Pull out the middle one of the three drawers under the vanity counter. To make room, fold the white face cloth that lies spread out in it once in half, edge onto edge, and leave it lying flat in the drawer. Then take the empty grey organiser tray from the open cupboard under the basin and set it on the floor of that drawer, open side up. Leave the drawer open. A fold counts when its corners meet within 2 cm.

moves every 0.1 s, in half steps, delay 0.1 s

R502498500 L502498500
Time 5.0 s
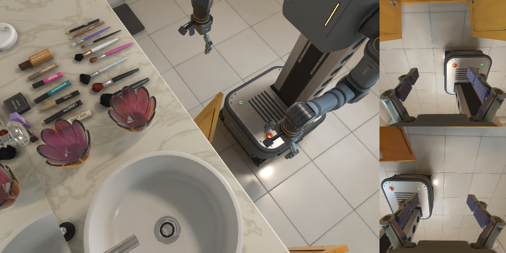C566 R513740453500600500446500584106e544666525 L581740338500600500446500584106e645711380

R488504500501500504500
R468514498502498513500
R440528494502496523500
R418540494502494531500
R402548493503494537500
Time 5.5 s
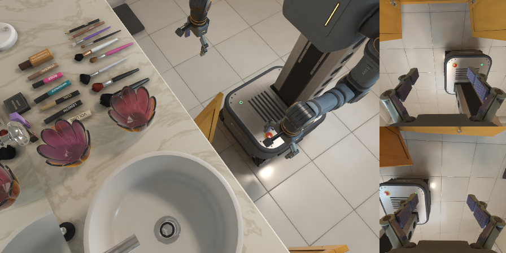C566 R504744452490600500444494583106e553681520 L581740339500600500446500584106e645711380

R394552492504494542500
R392552491506494542500
R392552491506494544500
R391550493504492544500
R391550493504492544500
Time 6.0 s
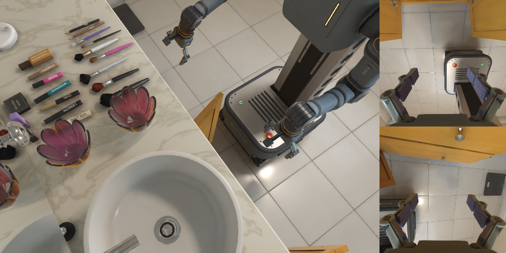C566 R478757450459591502445474579106e563700503 L581740338500600500446500584106e645711380

R395548494504492542500
R402546493504494542500
R418538494503494535500
R438528494503496527500
R462516497501498518500
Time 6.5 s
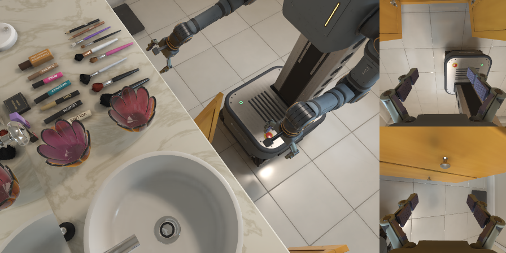C566 R460766449440580502449460576106e562706490 L581740339500600500446500584106e645711380

hold
hold
R500496500
hold
hold
hold
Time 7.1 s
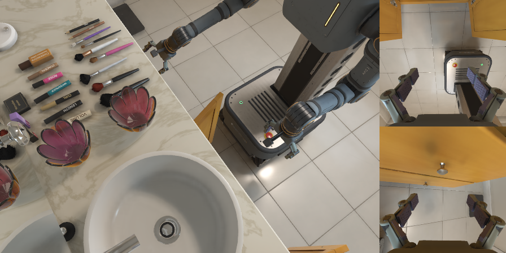C566 R458767448436577501451458576106e562707489 L581740339500600500446500584106e645711380

hold
R502496502
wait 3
R485504493500500500460
R468512486500500500460
R451518478500500500460
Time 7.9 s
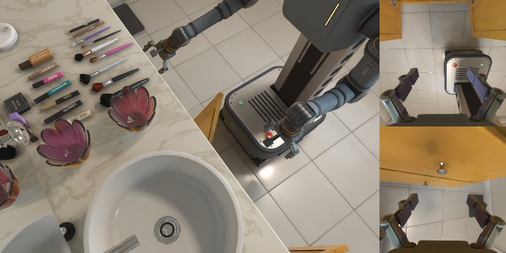C566 R455768448436577501451458576106e560707487 L581740339500600500446500584106e645711380

R449520478
R450520476500500500460
R453518479500498500468
R459514480
R466510485
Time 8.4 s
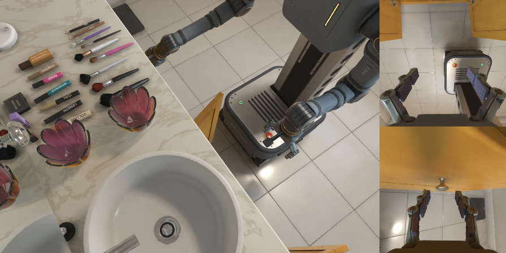C566 R444773443436577501450458576056e551707476 L581740339500600500446500584106e645711380

R480506490
hold
hold
R502498500500500500460
R502498500500500500460
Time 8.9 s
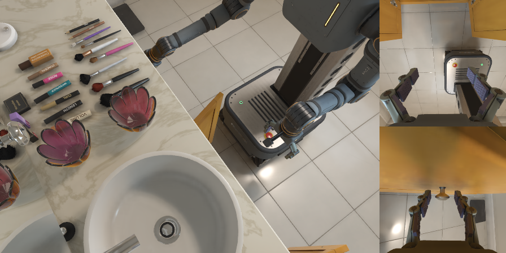C566 R441774441436577501450458576056e549707474 L581740339500600500446500584106e645711380

R502498500500500500460
R502498500500500500460
R502498500500500500460
hold
hold
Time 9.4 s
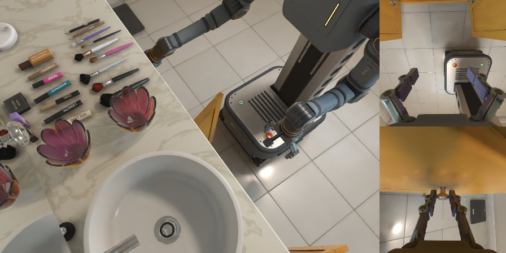C566 R442774441436577501450458576030e549707474 L581740338500600500446500584106e645711380

hold
hold
R502496502
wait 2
R505496505
R523496517
R549496532
R580496552
R598496564
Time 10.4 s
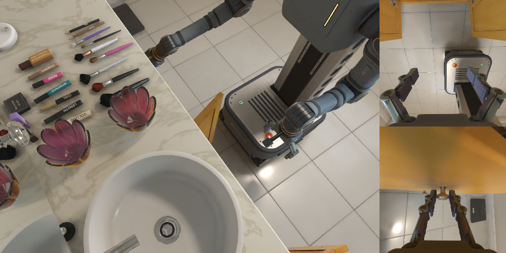C566 R451774447436577500450459576030e555708481 L581740339500600500446500584106e645711380

R608498572502502500500
R610498572
R612498575
R612498575
R612498575
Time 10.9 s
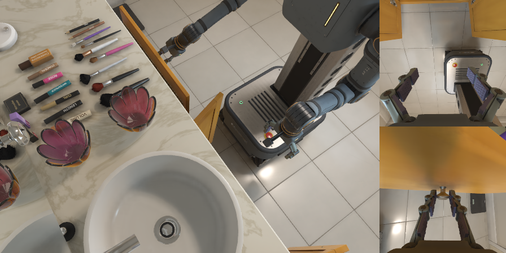C566 R473774461436577501451459577030e572701503 L581740339500600500446500584106e645711380

R612498575
R612498575
R612500575
R608500572
R603500569
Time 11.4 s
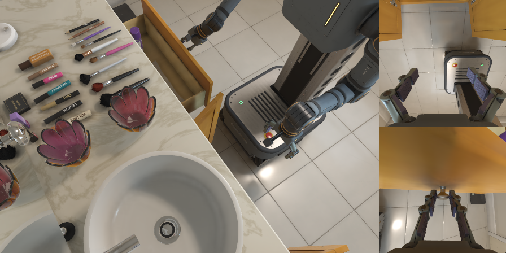C566 R499774478436577501451459577030e582684522 L581740339500600500446500584106e645711380

R583500557
R561500542
R534500525
hold
R503500507502500500500
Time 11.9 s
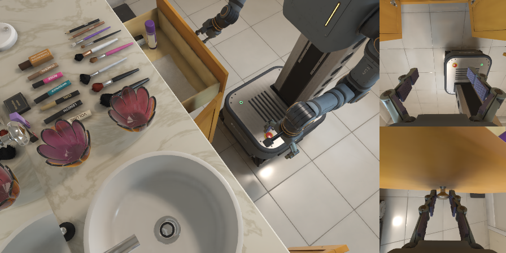C566 R510774485436577501451458577030e585674528 L581740338500600500446500584106e645711380

R501500504
hold
hold
R500498500500500500500
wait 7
R500498500500500500523
hold
R501498504502500500500
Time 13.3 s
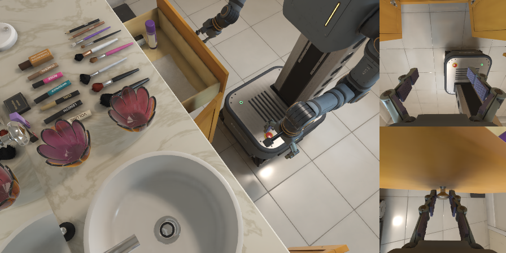C566 R509774485436577501451459577033e585674528 L581740339500600500446500584106e645711380

R501500504
hold
hold
hold
R512488500
R528476501
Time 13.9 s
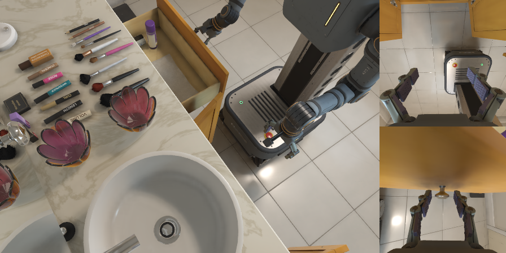C566 R510774485436577501451458576053e585674528 L581740339500600500446500584106e645711380

R543460498505502495500
R551452489510506490500
R554444476516512481500
R555442466521516476500 L500500498
R555438460524518472500
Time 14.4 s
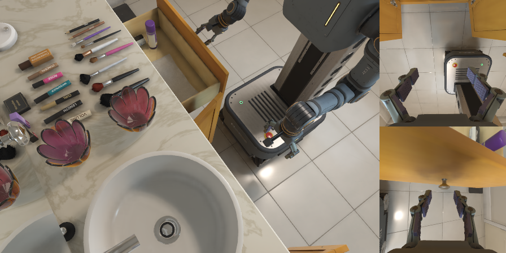C566 R519765483442581509451457576053e584667532 L581740339500600500446500584106e645711380

R551434455524520470500
R533424447520518469500
R509414441516516469500
R477408441509512473500
R450412443502508480500
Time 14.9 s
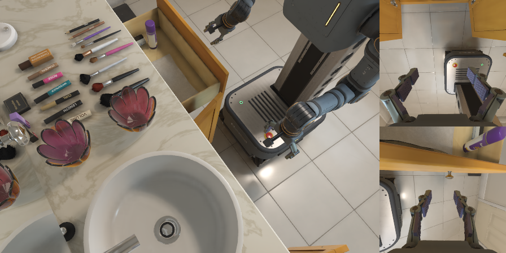C566 R526749473463589528451456575053e591683520 L581740338500600500446500584106e645711380

R427420447497504485500
R412432450492502486475
R402452448487502483500
R396478445481502480500
R397508441476502477500
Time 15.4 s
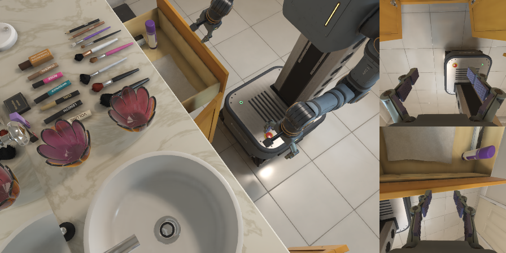C566 R510735461476594525449466579046e559687517 L581740338500600500446500584106e645711380

R401534442474502477500
R409550446474502477500
R414556449474500477500
R429550458477500481500
R445538467482500486500
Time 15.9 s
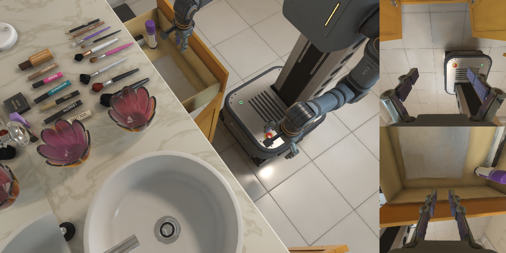C566 R489743449495600508446491583028e549698498 L581740338500600500446500584106e645711380

R469524480489500494500
R485510491494500499500
R496502497
hold
hold
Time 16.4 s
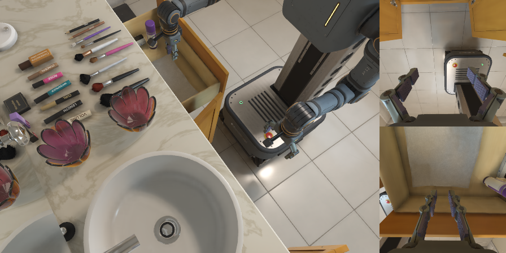C566 R483747446500600501446499584028e547700494 L581740338500600500446500584106e645711380

R502500498 L502500500
R502510500e500512500 L502510500e500512500
R502528500e500530500 L502528500e500530500
R502546500e500546500 L502546500e500546500
R500558500e501554496 L500558500e502552500
R500558500e503554496 L500560500e502552500
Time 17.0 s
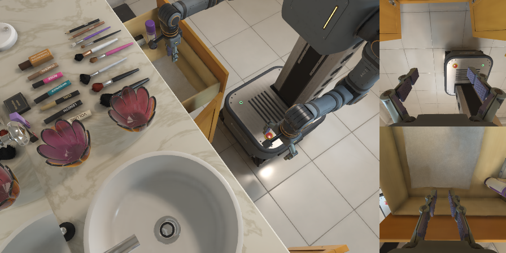C566 R483753446500600501446499584028e547706494 L581746338500600500446500584106e645717380

R502550500e500552498 L502552500e500552500
R502534500e495544503 L502536500e496548497
hold
hold
hold
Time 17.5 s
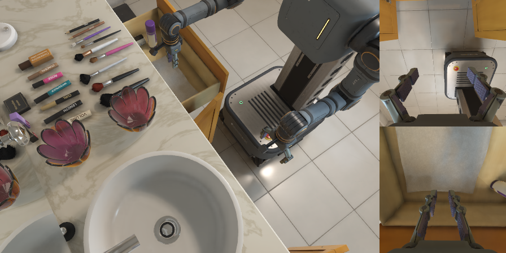C566 R483762446500600501446499584028e547714495 L581755338500600500446500584106e645726380

hold
hold
R476508499497502506500
R449520500491504513500
R414534500488506522500
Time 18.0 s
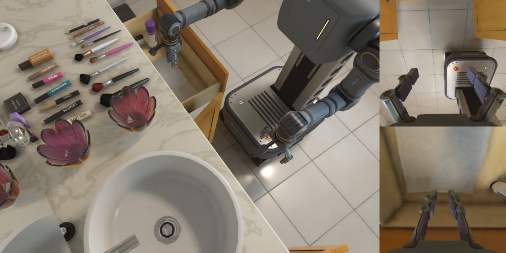C566 R479763446497600499446499584028e546714494 L581755338500600500446500584106e645726380

R394542502484506528500
R380544501484508531500
R375544502481508533500
R375544502481510535500
R375544502481510535500
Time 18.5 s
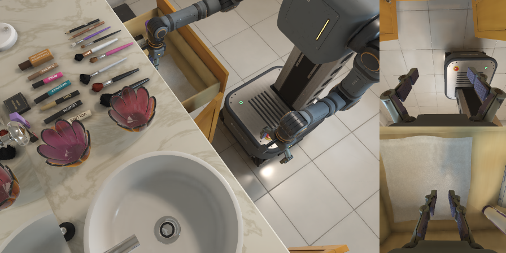C566 R454774446477596487451500587028e540713488 L581755338500600500446500584106e645726380

R377544503483510535500
R379544503483508533500
R398540503486508530500
R419538499489506524500
R445534498495504517500
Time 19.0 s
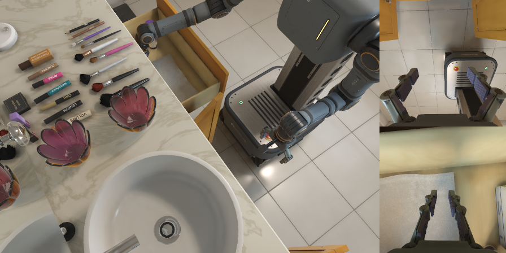C566 R429784446456587478457501590028e530711477 L581755338500600500446500584106e645726380

R464534495
R476532495499502506500
R485530493
R491520496
hold
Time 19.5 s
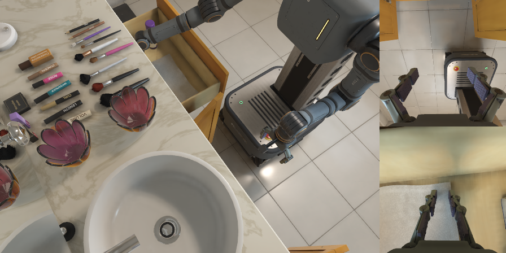C566 R423791445452585477457501590028e522705467 L581755338500600500446500584106e645726380

hold
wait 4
R502498498
R502500498500500500490
R500500498500500500490
R503500496500500500490
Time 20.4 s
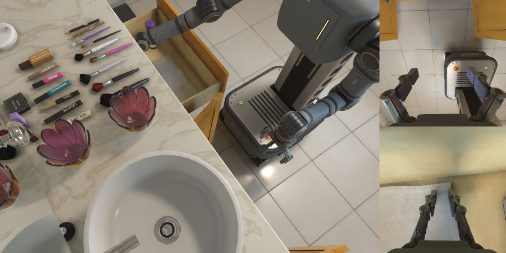C566 R423791445452585477458500591026e522704466 L581755338500600500446500584106e645726380

R503500493
R506500491500500500490
R506500489500500500491
R506502489500500500491
R506500491500500500495
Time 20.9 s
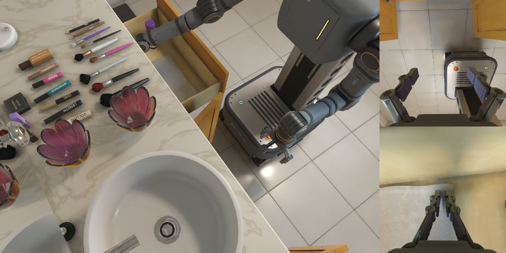C566 R424792443452585477458500591006e522705466 L581755338500600500446500584106e645726380

R505500493
hold
R503502496
hold
hold
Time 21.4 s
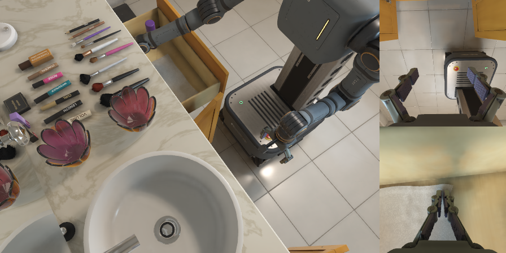C566 R424792442452585477458500591004e522705465 L581755338500600500446500584106e645726380

hold
R513482494
R523460488500498502500
R534440480499496504500
R539430475497494506500
R548432464495492505500
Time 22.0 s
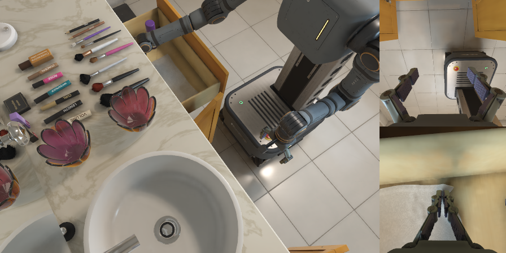C566 R428785440451584477456500590004e532712473 L581755338500600500446500584106e645726380

R553436455495490507500
R558442442494488509500
R560450432494486511500
R562464422494484509500
R559478416495484507500
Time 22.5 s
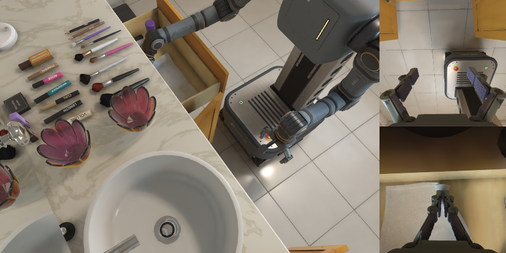C566 R440773429448580470450500586004e543718480 L581755338500600500446500584106e645726380

R554496411495484503500
R548510408498484502500
R542526408500484498500
R535536413503484496500
R527540426503488496500
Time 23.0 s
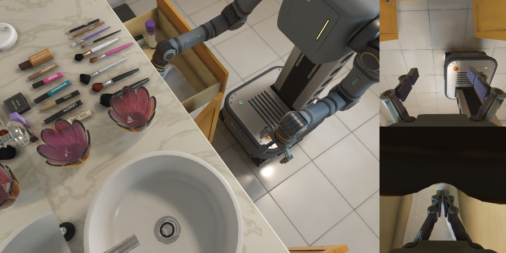C566 R451776407451579462439500579004e550722468 L581755338500600500446500584106e645726380

R520540439501490496500
R513540452501494496500
R510542459503494496500
R507540465
R506534471502498498519
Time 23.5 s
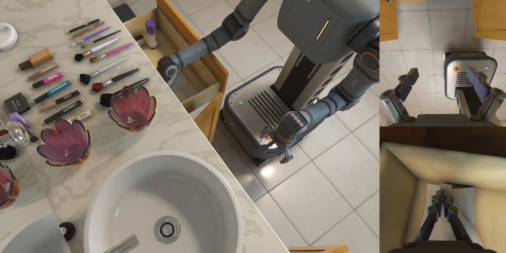C566 R454785397456581461435500576004e548722457 L581755338500600500446500584106e645726380

R503520482
hold
hold
R502498500
hold
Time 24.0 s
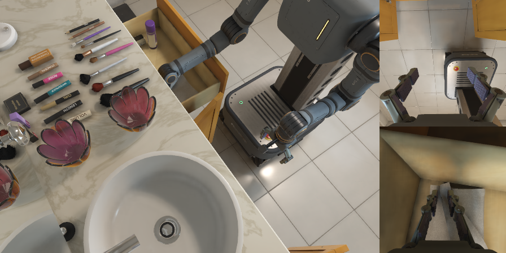C566 R455788394456581462434500576023e548721455 L581755338500600500446500584106e645726380

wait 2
R502492502
R511474508
R521452520500500500505
R530438534503500496500
R533436549506502491500
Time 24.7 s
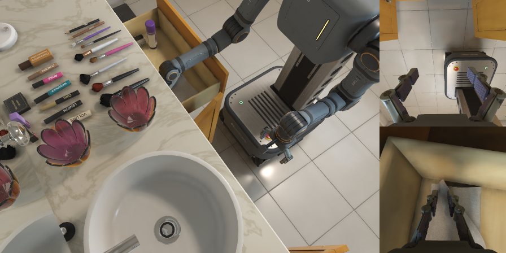C566 R458781397457582462435500576027e552723459 L581755338500600500446500584106e645726380

R535446572514504482500
R537456593519506473500
R538466611525508466500
R538470617528510463500
R538472617528510463500
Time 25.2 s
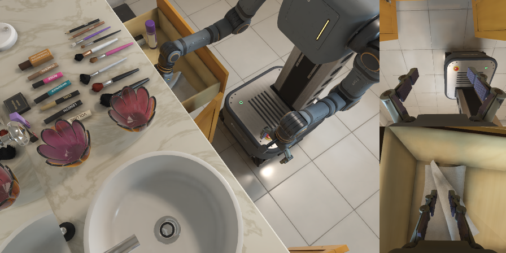C566 R465773416471593476439501579028e551722472 L581755338500600500446500584106e645726380

R538472617528510463500
R537472613528508463500
R534474608527508465500
R528476587522508470500
R520482565516506479500
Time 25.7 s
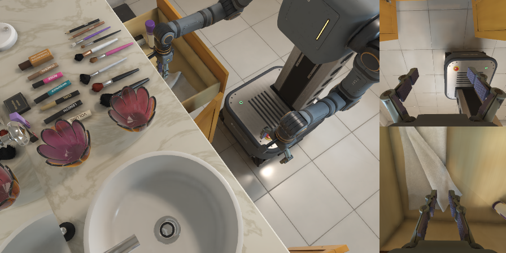C566 R473767440495600496444501583028e544717485 L581755338500600500446500584106e645726380

R513488537511504488500
hold
hold
hold
hold
R498520508500494500500
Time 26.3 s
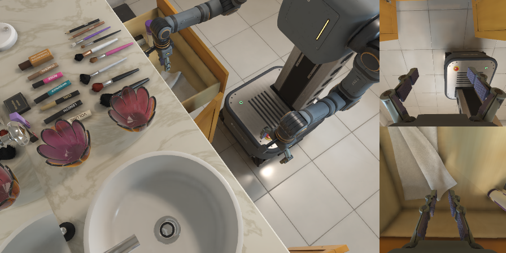C566 R474766444500600500446500584028e543715487 L581755338500600500446500584106e645726380

R495544517500490500500
R492572529500484500500
R490584533500482500500
R492580529500484500500
R496566520500490502500
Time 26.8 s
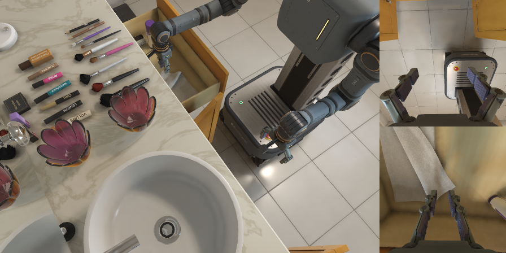C566 R472778449501600500438500578028e544716486 L581755338500600500446500584106e645726380

R500550510500494502500
R501542506
R501536504
R500532500
R502520498
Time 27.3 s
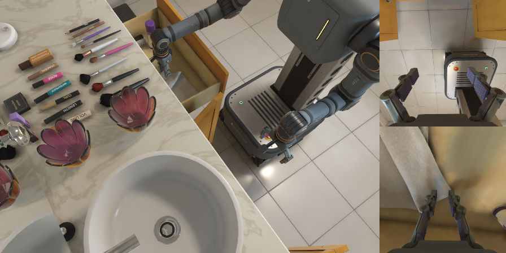C566 R472790451501600500435501576028e544717483 L581755338500600500446500584106e645726380

hold
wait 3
R500500500
hold
R500502500500500500490
R502502498500500500490
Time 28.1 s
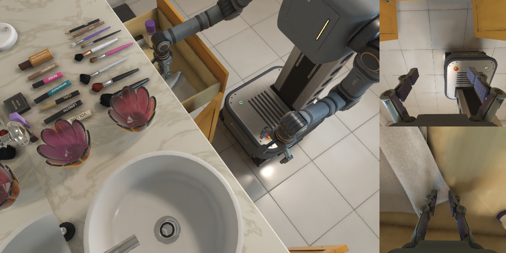C566 R472792451501600500435500576028e544718482 L581755338500600500446500584106e645726380

R503502496500500500490
R507502495500500500490
R507502493500500500491
R510502492500500500492
R510502492500500500494
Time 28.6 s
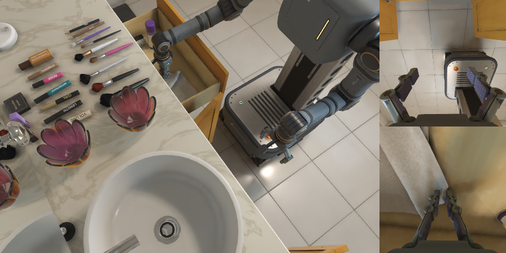C566 R473792450501600500435500576008e545718482 L581755338500600500446500584106e645726380

R510502492
R507504493
hold
hold
R502502498500500500490
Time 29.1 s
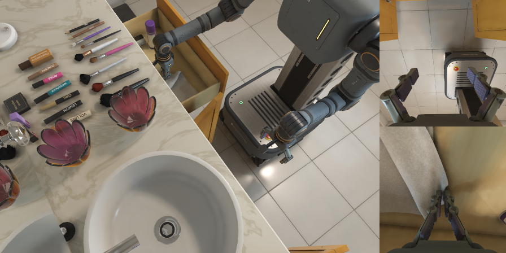C566 R474792449500600500435500576005e546718481 L581755338500600500446500584106e645726380

hold
hold
R505480493498496498500
R507456487496492497500
R512434478497488495500
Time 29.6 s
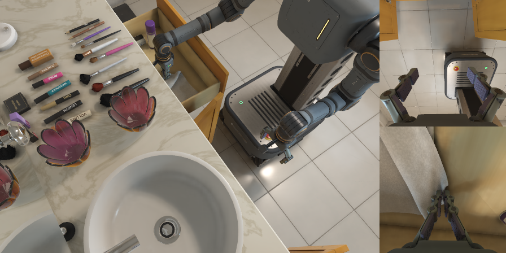C566 R474790448501600500434501575004e546718482 L581755338500600500446500584106e645726380

R522428472497484493500
R536432462496480491500
R549438457494476489500
R561452449494474487500
R569468446494472487500
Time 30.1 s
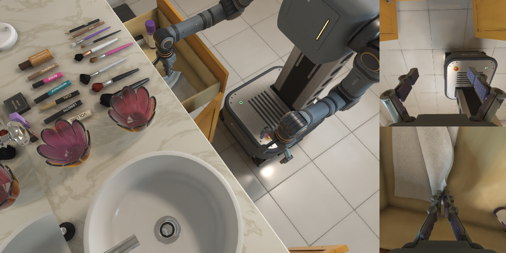C566 R480777441506600497425506566004e548719483 L581755338500600500446500584106e645726380

R578492446494472487500
R579512450494472489500
R576530454494474489500
R571542459496478491500
R559546467496482491500
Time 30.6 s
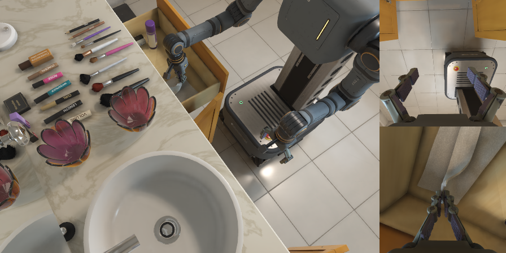C566 R496778430515599496414515549004e557724476 L581755338500600500446500584106e645726380

R550546475497486493500
R536542483497488495500
R529536487498492498519
R518522493498494500500
R509510498
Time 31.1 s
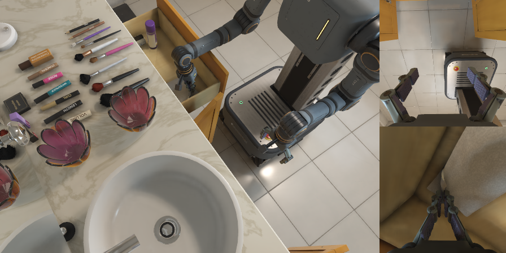C566 R506787425520598496410520540004e563726471 L581755338500600500446500584106e645726380

hold
hold
hold
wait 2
R500494500500502500500
R494486499502508502500
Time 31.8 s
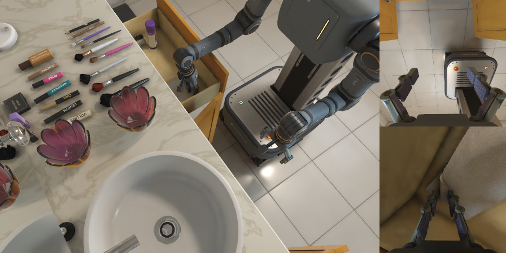C566 R506788425519598495410520539023e564726471 L581755338500600500446500584106e645726380

R487476495501516506500
R477464492502526511500
R470456488502534513512
R466448487503540515500
R462444487503542515500
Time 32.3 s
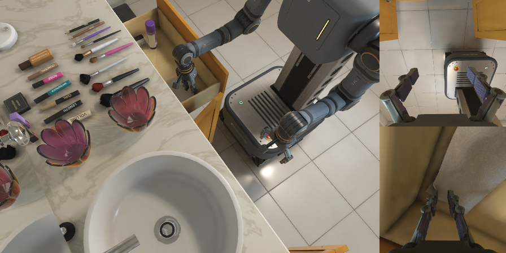C566 R500779423510599494420512559028e563725471 L581755338500600500446500584106e645726380

R461442488503542515500
R462442487503540515500
R463444489503538515500
R468448488504536513500
R473458493502528511500
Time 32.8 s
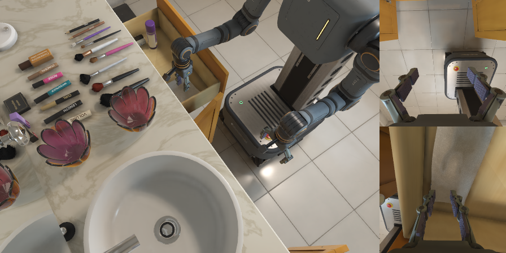C566 R493769420498600495438503579035e560725468 L581755338500600500446500584106e645726380

R481470494503520507500
R490484498501510504500
hold
hold
hold
R499478504496500499500 L483508482497500507460
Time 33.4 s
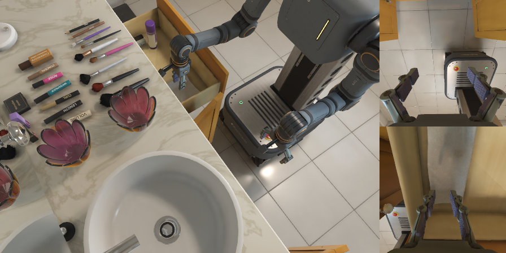C566 R490765420494600496446500584035e559725467 L581755338500600500446500584106e645726380

R498454510493500497500 L465516461491500515460
R492422519487500493500 L441528436485500524460
R492404523483500491500 L428534421480500531460
R489390526480500490500 L417540411479500535460
R490386529480500490500 L416540408477500536463
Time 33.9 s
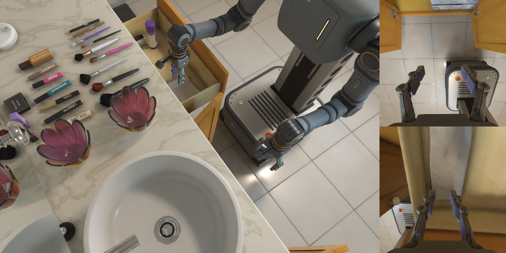C566 R489752423498599488446509584035e549720479 L571760327487599491446500584069e646726370

R490384529480500490500 L414540406477500536500
R490386529480500488500 L414540408476500538500
R491388527480500488500 L414540408476500538500
R493396525482500490500 L414538406476500538500
R494416519485500493500 L416538406476500538500
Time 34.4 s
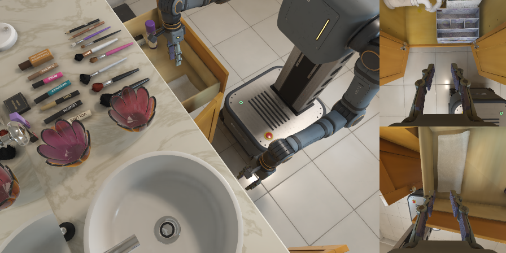C566 R487727428505596474447525581035e533701501 L552770307462589476446500584040e642725361

R497440514489500494500 L416538406475500536500
R498466508 L419538411477500536500
L425534416477500534500
L440526433483498527500
L457516451486498520500
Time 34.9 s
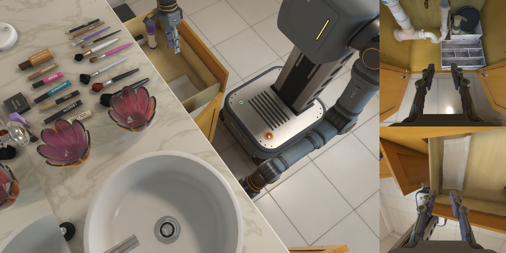C566 R486718431508595468448531580035e529691508 L534779287441572463446500584040e632724354

L477508473
L492502488495500505500
hold
hold
hold
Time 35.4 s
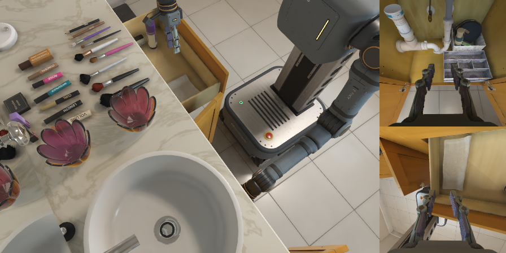C566 R486718431508594468448531580035e529691508 L529781282437566459446500584040e629724352

hold
R502504500e500508498 L500504500e498506500
R502514500e500518498 L500514500e498516500
R502528500e500532498 L500528500e498530500
R502540500e500544498 L500542500e498542500
R502552500e502554498 L500552500e498550500
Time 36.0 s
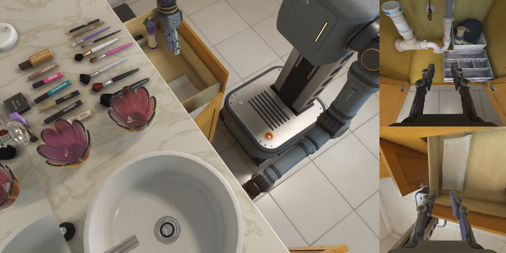C566 R486722431508594468448531580035e530695508 L529785282437566459446500584040e629728352

R502562500e504560499 L502562500e496552499
R502560500e502558498 L502560500e496552499
R502554500e502556498 L502554500e498550500
R502548500e500552498 L500548500e498550500
R502544500e498552498 L500546500e500550500
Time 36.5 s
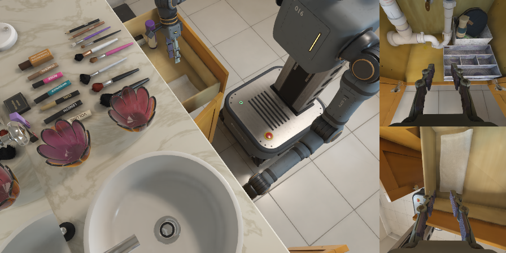C566 R486735431508594468448531580035e530707508 L529798282437566459446500584040e628739353

R502546500e498552498 L500548500e500552500
R500548500e498554498 L502548500e500552500
R502552500e500554498 L502550500e500552500
R502552500e500554498 L502550500e500550500
R502546500e500552498 L500548500e500550500
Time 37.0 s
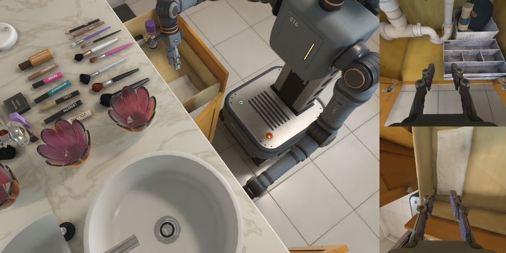C566 R486747431508594468448531580035e530718508 L529810282437566459446500584040e628751353

R500544500e498550498 L500546500e500550500
R500546500e498552498 L500548500e498550500
R502550500e500552498 L502550500e500550500
R502548500e500552498 L502548500e500550500
R502546500e500550500 L500546500e500550500
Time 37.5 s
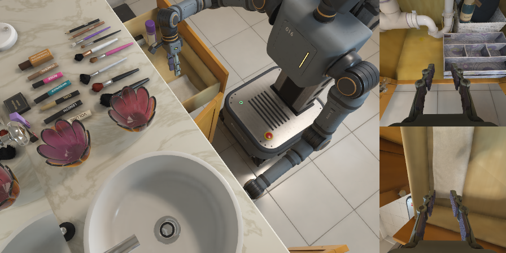C566 R486757431508594468448531580035e530729508 L529820282437566459446500584040e628762353

R502544500e498550500 L500544500e500550500
R502540500e498548500 L500540500e502550500
R502532500e496542499 L502532500e504546501
Re496528499 L502518500e504530499
hold
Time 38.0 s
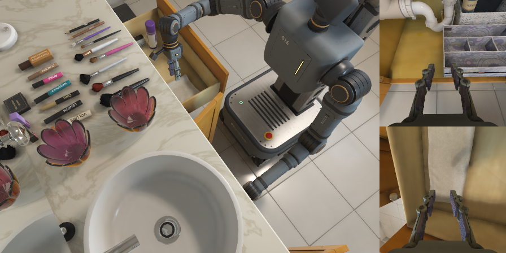C566 R486765431508594468448531580035e529739508 L529829282437566459446500584040e629772353

hold
hold
R500502500
hold
L500500500500500502495
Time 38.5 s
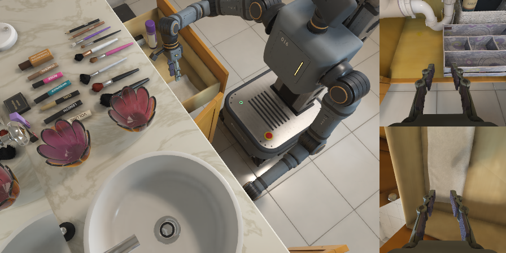C566 R486766431508594468448531580035e529739508 L529829282437566459446500584040e629772353

L491508496
L480524490
R502498500 L469534484
L467538481
L467534481
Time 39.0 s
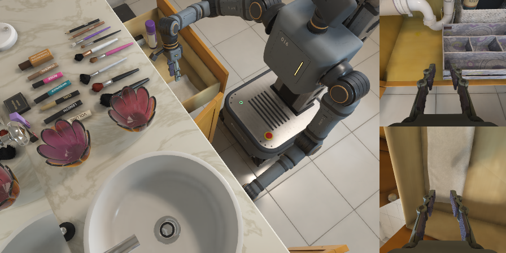C566 R486766431508594468448531580035e529739508 L525834280436565459446500584035e622771350

L469532482
L471530482500498500500
L475528481
L482520486
hold
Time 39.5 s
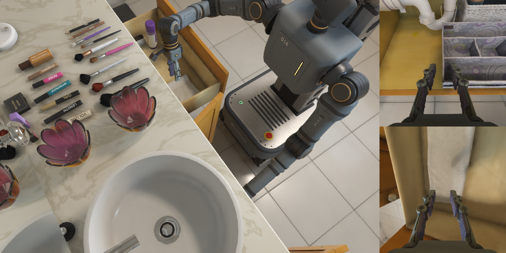C566 R486766431508594468448531580035e529739508 L518841276436565459445500584035e610766345

hold
L502500500500500500465
hold
hold
hold
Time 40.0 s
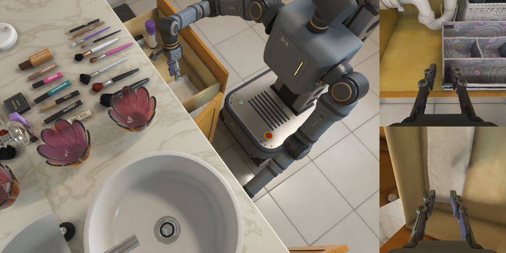C566 R486766431508594468448531580035e529739508 L518841276436565459445500584021e609765345

hold
L500498500
L500498500
hold
hold
hold
L500496500
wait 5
L500494500
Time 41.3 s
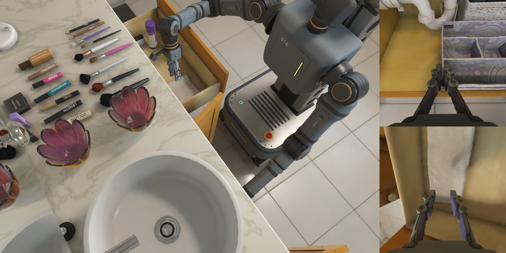C566 R486766431508594468448531580035e529739508 L518841276436565459446500584004e610765345

hold
hold
hold
L510478500
L520462500
L538450503
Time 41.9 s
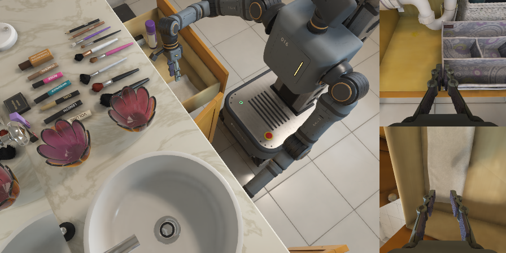C566 R486766431508594468448531580035e529739508 L519839276437566458445501584004e613767346

L551452512502500502500
L573460524
L593466536
L605470545502500500500
L609468548
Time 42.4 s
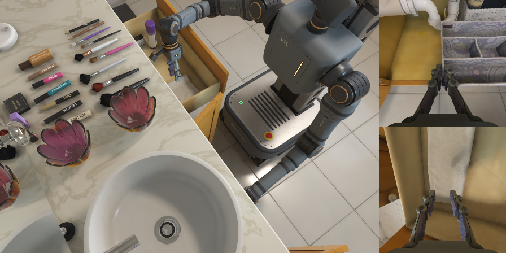C566 R486766431508594468448531580035e529739508 L533831280437566458445501584004e634772352

L606460551504500501500
L602452554504500501500
L593438557504502499500
L584428559503502496500
L576420560505502497500
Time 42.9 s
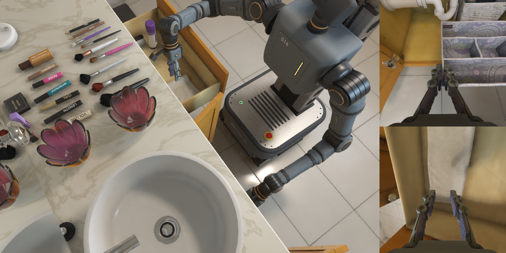C566 R486766431508594468448531580035e529740508 L556820292439568459445501584004e663767354

L570416558505500497500
L564416557505500497500
L559420552505500497500
L546436546
L534454533504502499500
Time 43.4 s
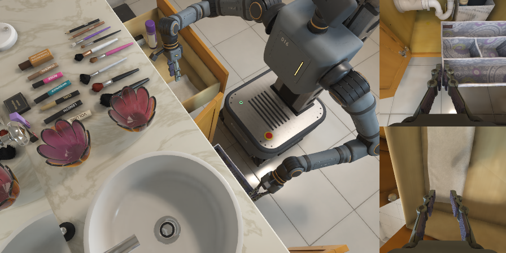C566 R486766431508594468448531580035e529740508 L571803304441571461445501583004e684744338

L519474520
hold
hold
L500498502
hold
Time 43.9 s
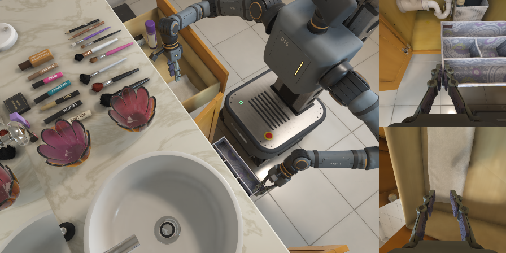C566 R486766431508594468448531580035e529740508 L574798307442572462446500584004e684732328

hold
hold
hold
L498500502501500504500
hold
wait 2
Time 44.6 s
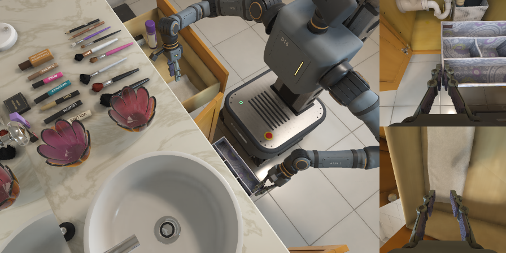C566 R486766431508594468448531580035e529740508 L574799307441571462446500584004e685734329

hold
R502494502 L500494502e499504504
R502486502e499486504 L500488502e499494504
R502476502e500476502 L500478502e500484502
R502468500e500470500 L500468500e500470500
R500460500e500462498 L500458500e500460500
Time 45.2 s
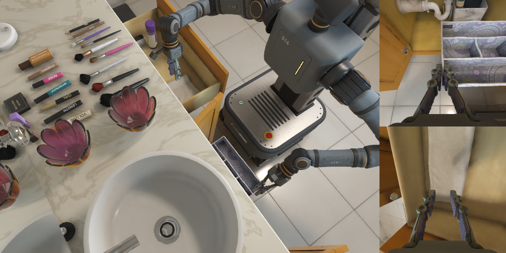C566 R486762431508594468448531580035e529736508 L574795307441571462445500584004e685731330

R500450500e500454498 L500448500e498452500
R500442500e500446500 L502440502e498438491
R502434500e498442502 L502434502e494422477
R502430500e496440501 L502430502e491408464
R502436502e498442500 L500436500e494426478
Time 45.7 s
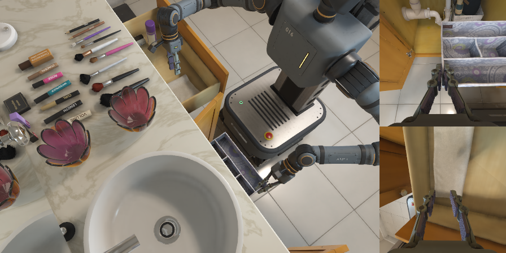C566 R486750431508594468448531580035e529724508 L574783307441571462445500584004e684717327

R500440502e498444500 L500438500e496436489
R502442500e500446500 L500440500e497440493
R502440500e500446500 L500440502502500502500e497440495
R502442500e500446500 L500442502e497442495
R500446502e500448500 L500446502e501454506
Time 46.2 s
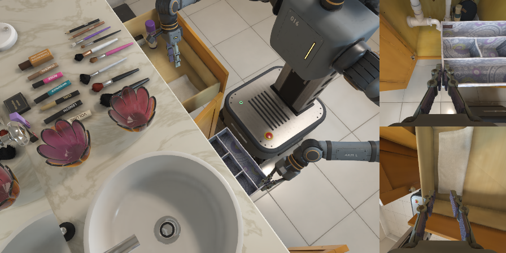C566 R486737431508594468448531580035e529712508 L574770307442572462445500584004e684702325

R500446500e500448500 L500444500e501452504
R502444500e500448498 L500444500e500450502
R502442500e500446500 L500440500e497440495
R502442500e500444500 L500440502e497440493
R502444502e500446500 L500444502e502450502
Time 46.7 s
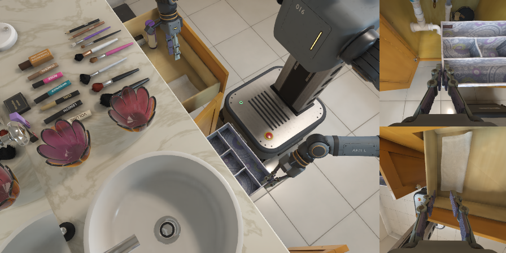C566 R486725431508594468448531580035e529700508 L574758307442572462445500584004e684690325

R502444502e500448500 L502444502e500448500
R502444502e500448500 L500444500e500448500
R500442500e500448498 L500442500e499442496
R500444500e500448498 L500442500e500446500
R502444500e500446498 L500444502e501450504
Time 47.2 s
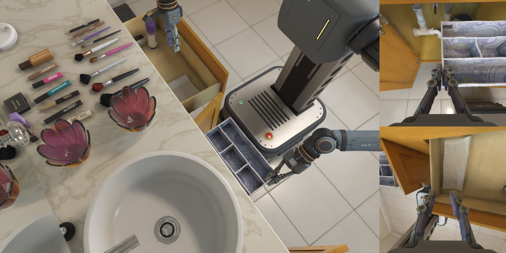C566 R486712431508594468448531580035e529688508 L574745307442572462445500584004e684678325

R502444500e500446500 L502442502e498446498
R502444502e500446500 L502444502e501450504
R502442500e500446500 L500440502e499442496
R502442502e500446500 L500442502e500448500
R502442500e500446500 L500442502e498446498
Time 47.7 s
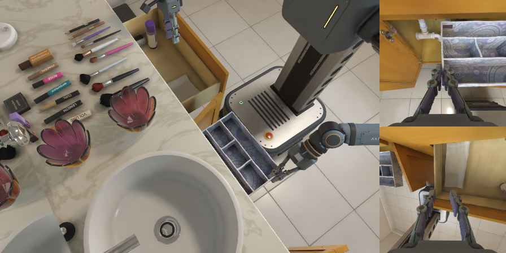C566 R486700431508594468448531580035e529675508 L574733307442572462445500584004e684666325

R502444502e500446500 L502444500e500446500
R502444500e500448498 L500442500e500446500
R502446500e502448498 L500446500e502456511
R502452500e504450499 L500452502e507476528
R502462502e504458501 L502462502e506486530
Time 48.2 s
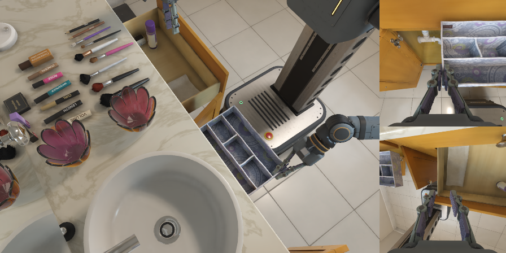C566 R486689431508594468448531580035e529663508 L574722307442572462445500584004e684656327

R502472502e502470500 L502470502e504490519
R502482502 L502482502
L500490502
hold
hold
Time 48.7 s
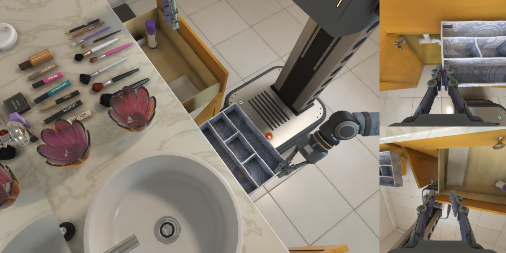C566 R486686431508594468448531580035e529659508 L574719307441572462445500584004e685654329

hold
R514504490497494504500 L492490511502508502500
R527514479494486509500 L481484523504516503500
R542524463491478513500 L466476538504528501500
R549528459491474517500 L456474547504534501500
R554530453489472516500 L449474553504540501500
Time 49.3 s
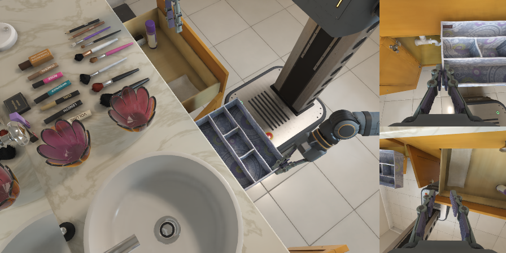C566 R490689427506594466440531574035e533663508 L570717311438573470455499589004e683654328

R554532451488470518500 L444476558506540503500
R554532451488470518500 L439480564506540503500
R554532451490468518500 L432484568506540503500
R554532451491470517500 L426492575506540501500
R554532451489470516500 L419500582506540501500
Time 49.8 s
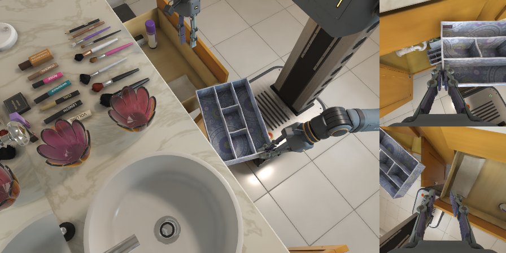C566 R502696416502591459421526555035e545679499 L557713324433574492485498599004e672679347

R554532451488470518500 L414510585506538501500
R556532454488470518500 L412518587506536501500
R554530453490470518500 L415522583506534501500
R551528455491472517500 L420522576508530502500
R542524463493478513500 L437518561506524501500
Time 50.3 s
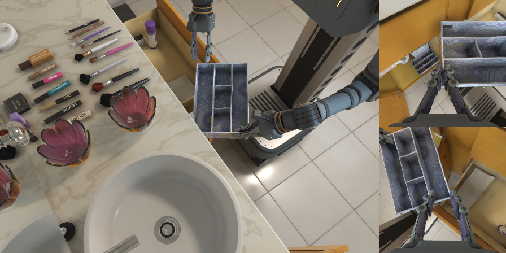C566 R515705404500587452407518532035e567693480 L537717343435575514516495599004e639695379

R532516474494484509500 L455512544506516501500
R519508485 L477504526504508501500
hold
hold
hold
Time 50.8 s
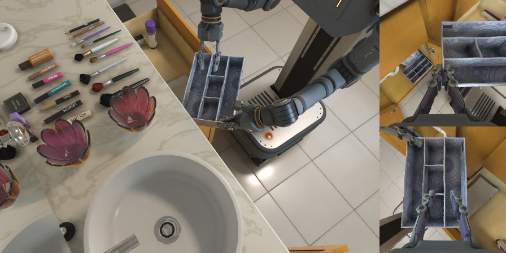C566 R519707401500586449404515524035e577694472 L530719349437575520523494597004e630694385

hold
hold
L504498501502500498500
hold
L504496501
hold
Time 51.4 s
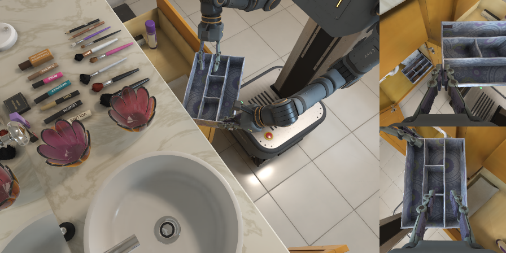C566 R519707401500586449404515525035e577694472 L531719349438575520523494597004e630694384

hold
hold
R498516489500498500497
R496536479
R496550471500496500500
R497548471 L502498500504500501500
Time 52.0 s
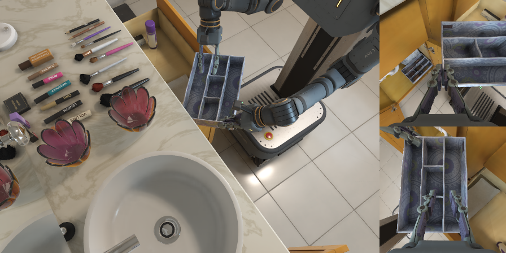C566 R518712398501586449404515523032e580695468 L531719349438575520523494597004e630694384

R499544473
R501540476
R502538478
R502532480
R502520488
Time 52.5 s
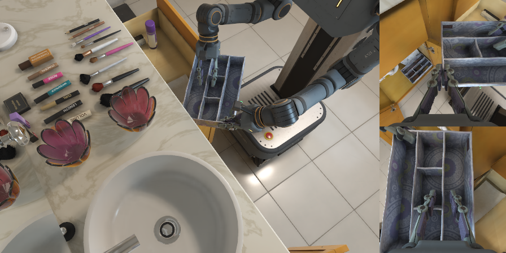C566 R518722392502586449404515523032e584694460 L531719349438575520523493597004e630694384

hold
hold
R502498500498500500468
hold
hold
hold
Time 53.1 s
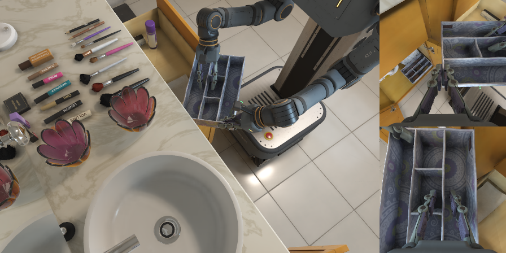C566 R518723391502586449404515522017e585694460 L531719349437575520523493597004e631694384

hold
hold
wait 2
R502496500
hold
hold
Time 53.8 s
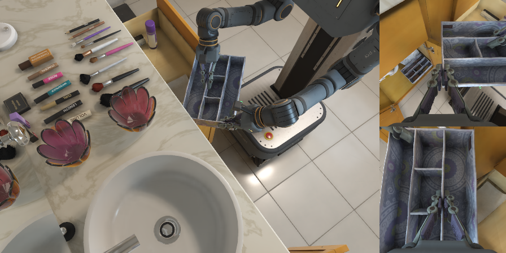C566 R518723391502586449404515523004e585694460 L531719349437575521524493597004e631694384

hold
L500498502500500500529
hold
hold
hold
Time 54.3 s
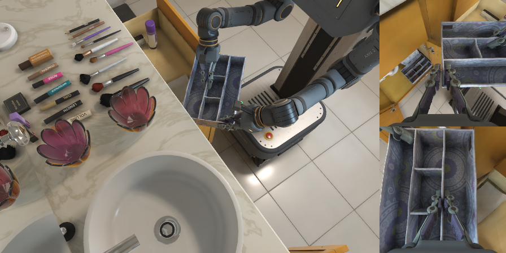C566 R518723391502586449404515522004e585694460 L531719349438575521524493597022e630694384

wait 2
L502498500
hold
L506494499
L517480495
L532464490
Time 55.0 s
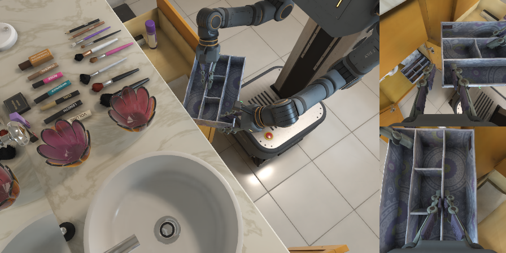C566 R518723391502586449404515522004e585694460 L531718349437575521524493597035e631694383

L548446485
R499496506500502500500 L559436479
R491496525504508501500 L569436469
R480498549508516500500 L575446460500500500500
R472498572511522498500 L573460457
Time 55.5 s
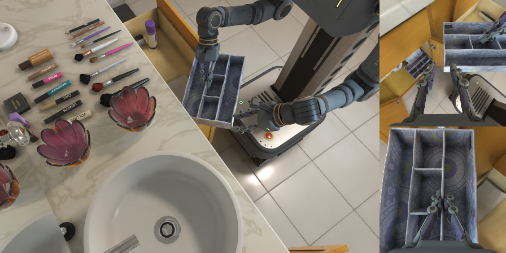C566 R516723396499587451405515529004e584695464 L546705342437575520523493597035e647693366

R468498583513526498500 L569470458
R463498595513528498500 L560478463
R457500606515532499500 L549482469
R451500615517536497500 L537486479
R446504620517538497500 L520492490
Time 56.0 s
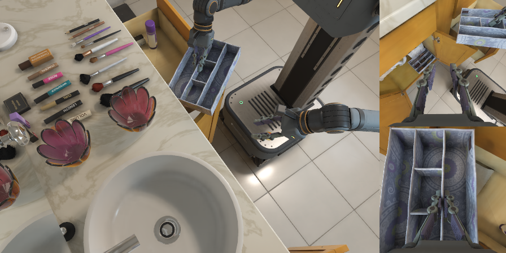C566 R506723418490592462415512552004e570689493 L557701335437575520523493597035e673667329

R442510619517536497500
R437516616516534499500
R432524609515534499500
R425532602514532501500
R421540595512530500500
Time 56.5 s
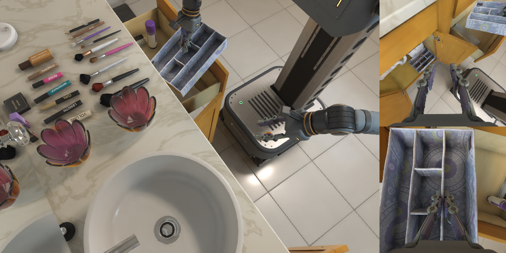C566 R491728442483596477432506573004e552666518 L557701335437575520523493597035e674661324

R418546588510526502500
R415552581507524503500
R417560572505522505500
R423566560502518509500
R434570546498512512500
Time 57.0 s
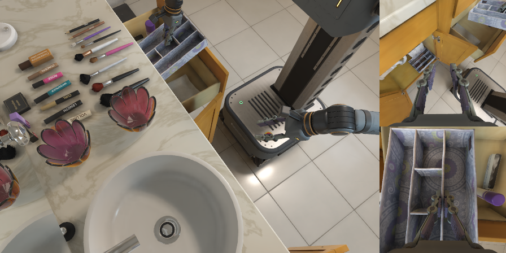C566 R474740457478596484445502583004e549668515 L557701335437575520523493597035e674661324

R443572534495508515500
R451576523492504519500
R454580516490502520500
R459582512488500522500
R461582511488500520500
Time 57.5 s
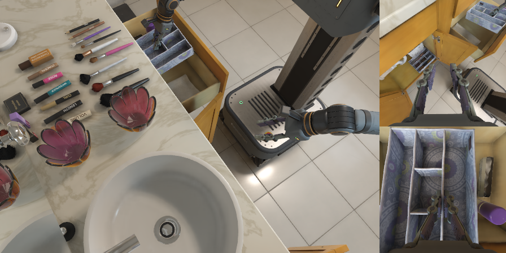C566 R462758463466591478448501585004e551677506 L557701335437575520523493597035e674661324

R466578508490500518500
R471576504491500515500
R477574502494500511500
R484568499496500509500
R488560498
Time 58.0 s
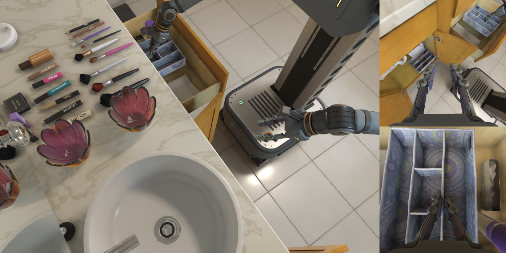C566 R454776465455585473448500586004e548683493 L557701335437575520523493597035e674661324

R493544497499498504500
R497526495
hold
hold
hold
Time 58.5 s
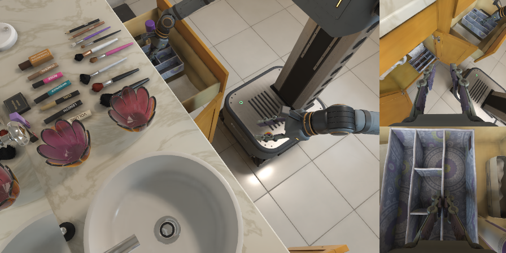C566 R454781465455585472448500585004e544684487 L557701335437575520523493597035e674661324

R502496498
hold
hold
R502494498
hold
hold
R502496500
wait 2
R502498500
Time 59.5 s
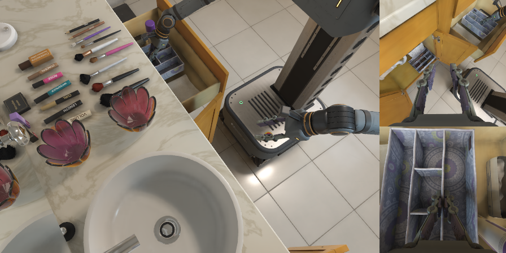C566 R454781464455585472447500585004e545684487 L557701335437575520523493597035e674661324

R502502500498500502500
R502508500
R500510500
R500510500
R502510500498500500500
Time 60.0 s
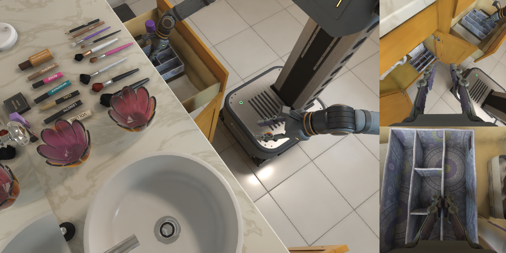C566 R454783464454584471447500585004e543684485 L557701335437575520523493597035e674661324

R502510500
R502510500
R500510500
R500510500
R502510502
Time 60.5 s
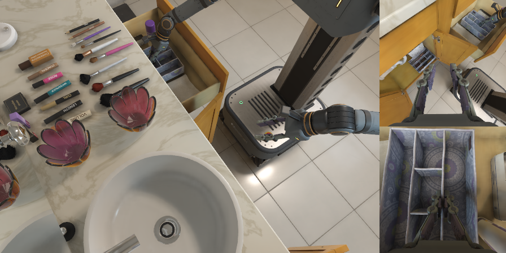C566 R454786464455584471447501585004e540684482 L557701335437575520523493597035e674661324

R502510500
R502510500
R500508498
hold
hold
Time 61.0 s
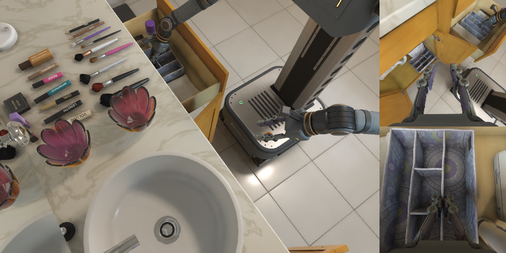C566 R454788464455584471447501585004e537683478 L558701335437575520523493597035e674661324

hold
R500498500
R502498500
hold
hold
hold
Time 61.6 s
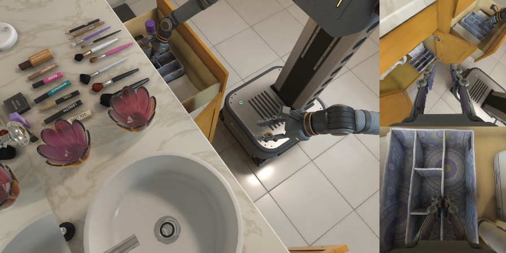C566 R454788464454584471447501585004e537683478 L557701335437575520523493597035e674661324

hold
R502498502500500500524
hold
hold
hold
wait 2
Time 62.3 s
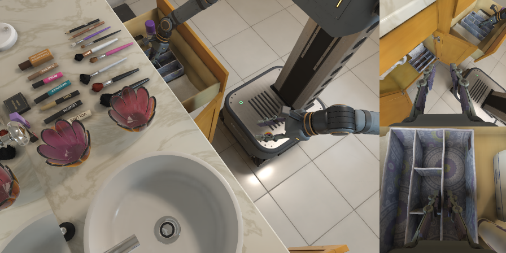C566 R454788465455584471447501585028e537683478 L557701335437575520523493597035e674661324

hold
hold
R502496500
R506478503500500498500
R513458507503500494500
R518436510506498491500
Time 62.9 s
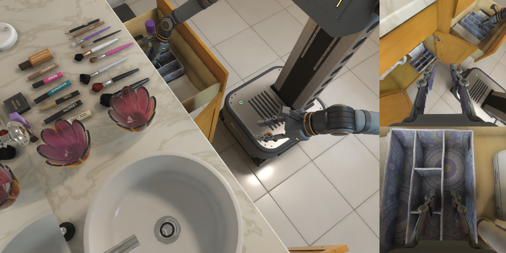C566 R454786465456585471447501585030e541684483 L557701335437575520523493597035e674661324

R520426512508498489530
R520416512509498487500
R518408512509500485500
R520394512509498483500
R520382514510498482500
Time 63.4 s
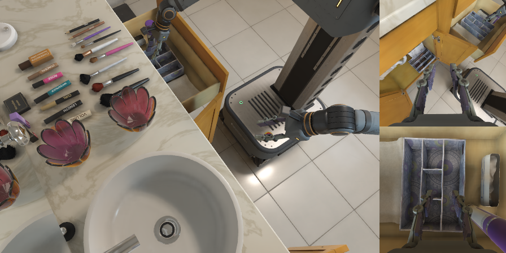C566 R458767468464591477447500585058e549680500 L557701335437575520523493597035e674661325

R522376512512498480500
R522380512512498480500
R518398510510498482500
R515424509507498485500
R509454506504498491500
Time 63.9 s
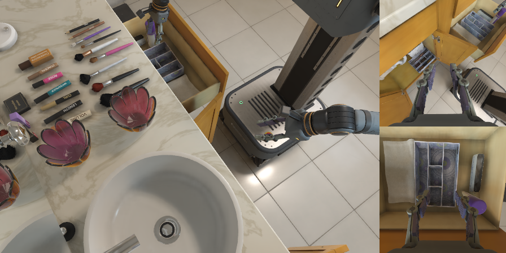C566 R463743470477596485446500584060e545666515 L557701335437575520523493597035e674661325

hold
R502492500
hold
hold
hold
hold
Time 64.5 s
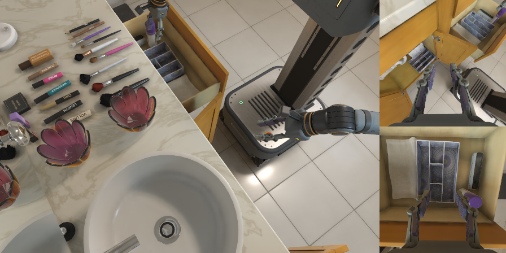C566 R463741470478597486446500584060e544664516 L557701335437575520523493597035e674661324

hold
R500498502
hold
hold
hold
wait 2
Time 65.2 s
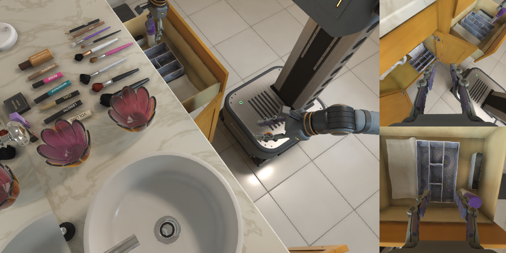C566 R463741471478597486446500584060e544664516 L557701335437575520523493597035e674661324

hold
hold
hold
hold
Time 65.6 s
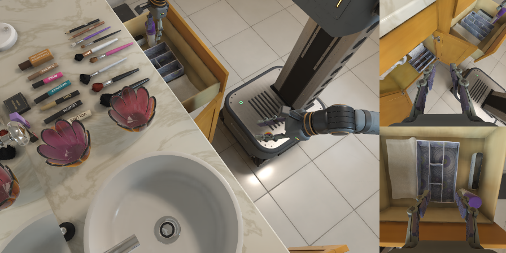C566 R463741471478597486446500584060e544664516 L557701335437575520523493597035e674661324

hold
hold
hold
hold
hold
hold
hold
hold
hold
hold
R502498500
done
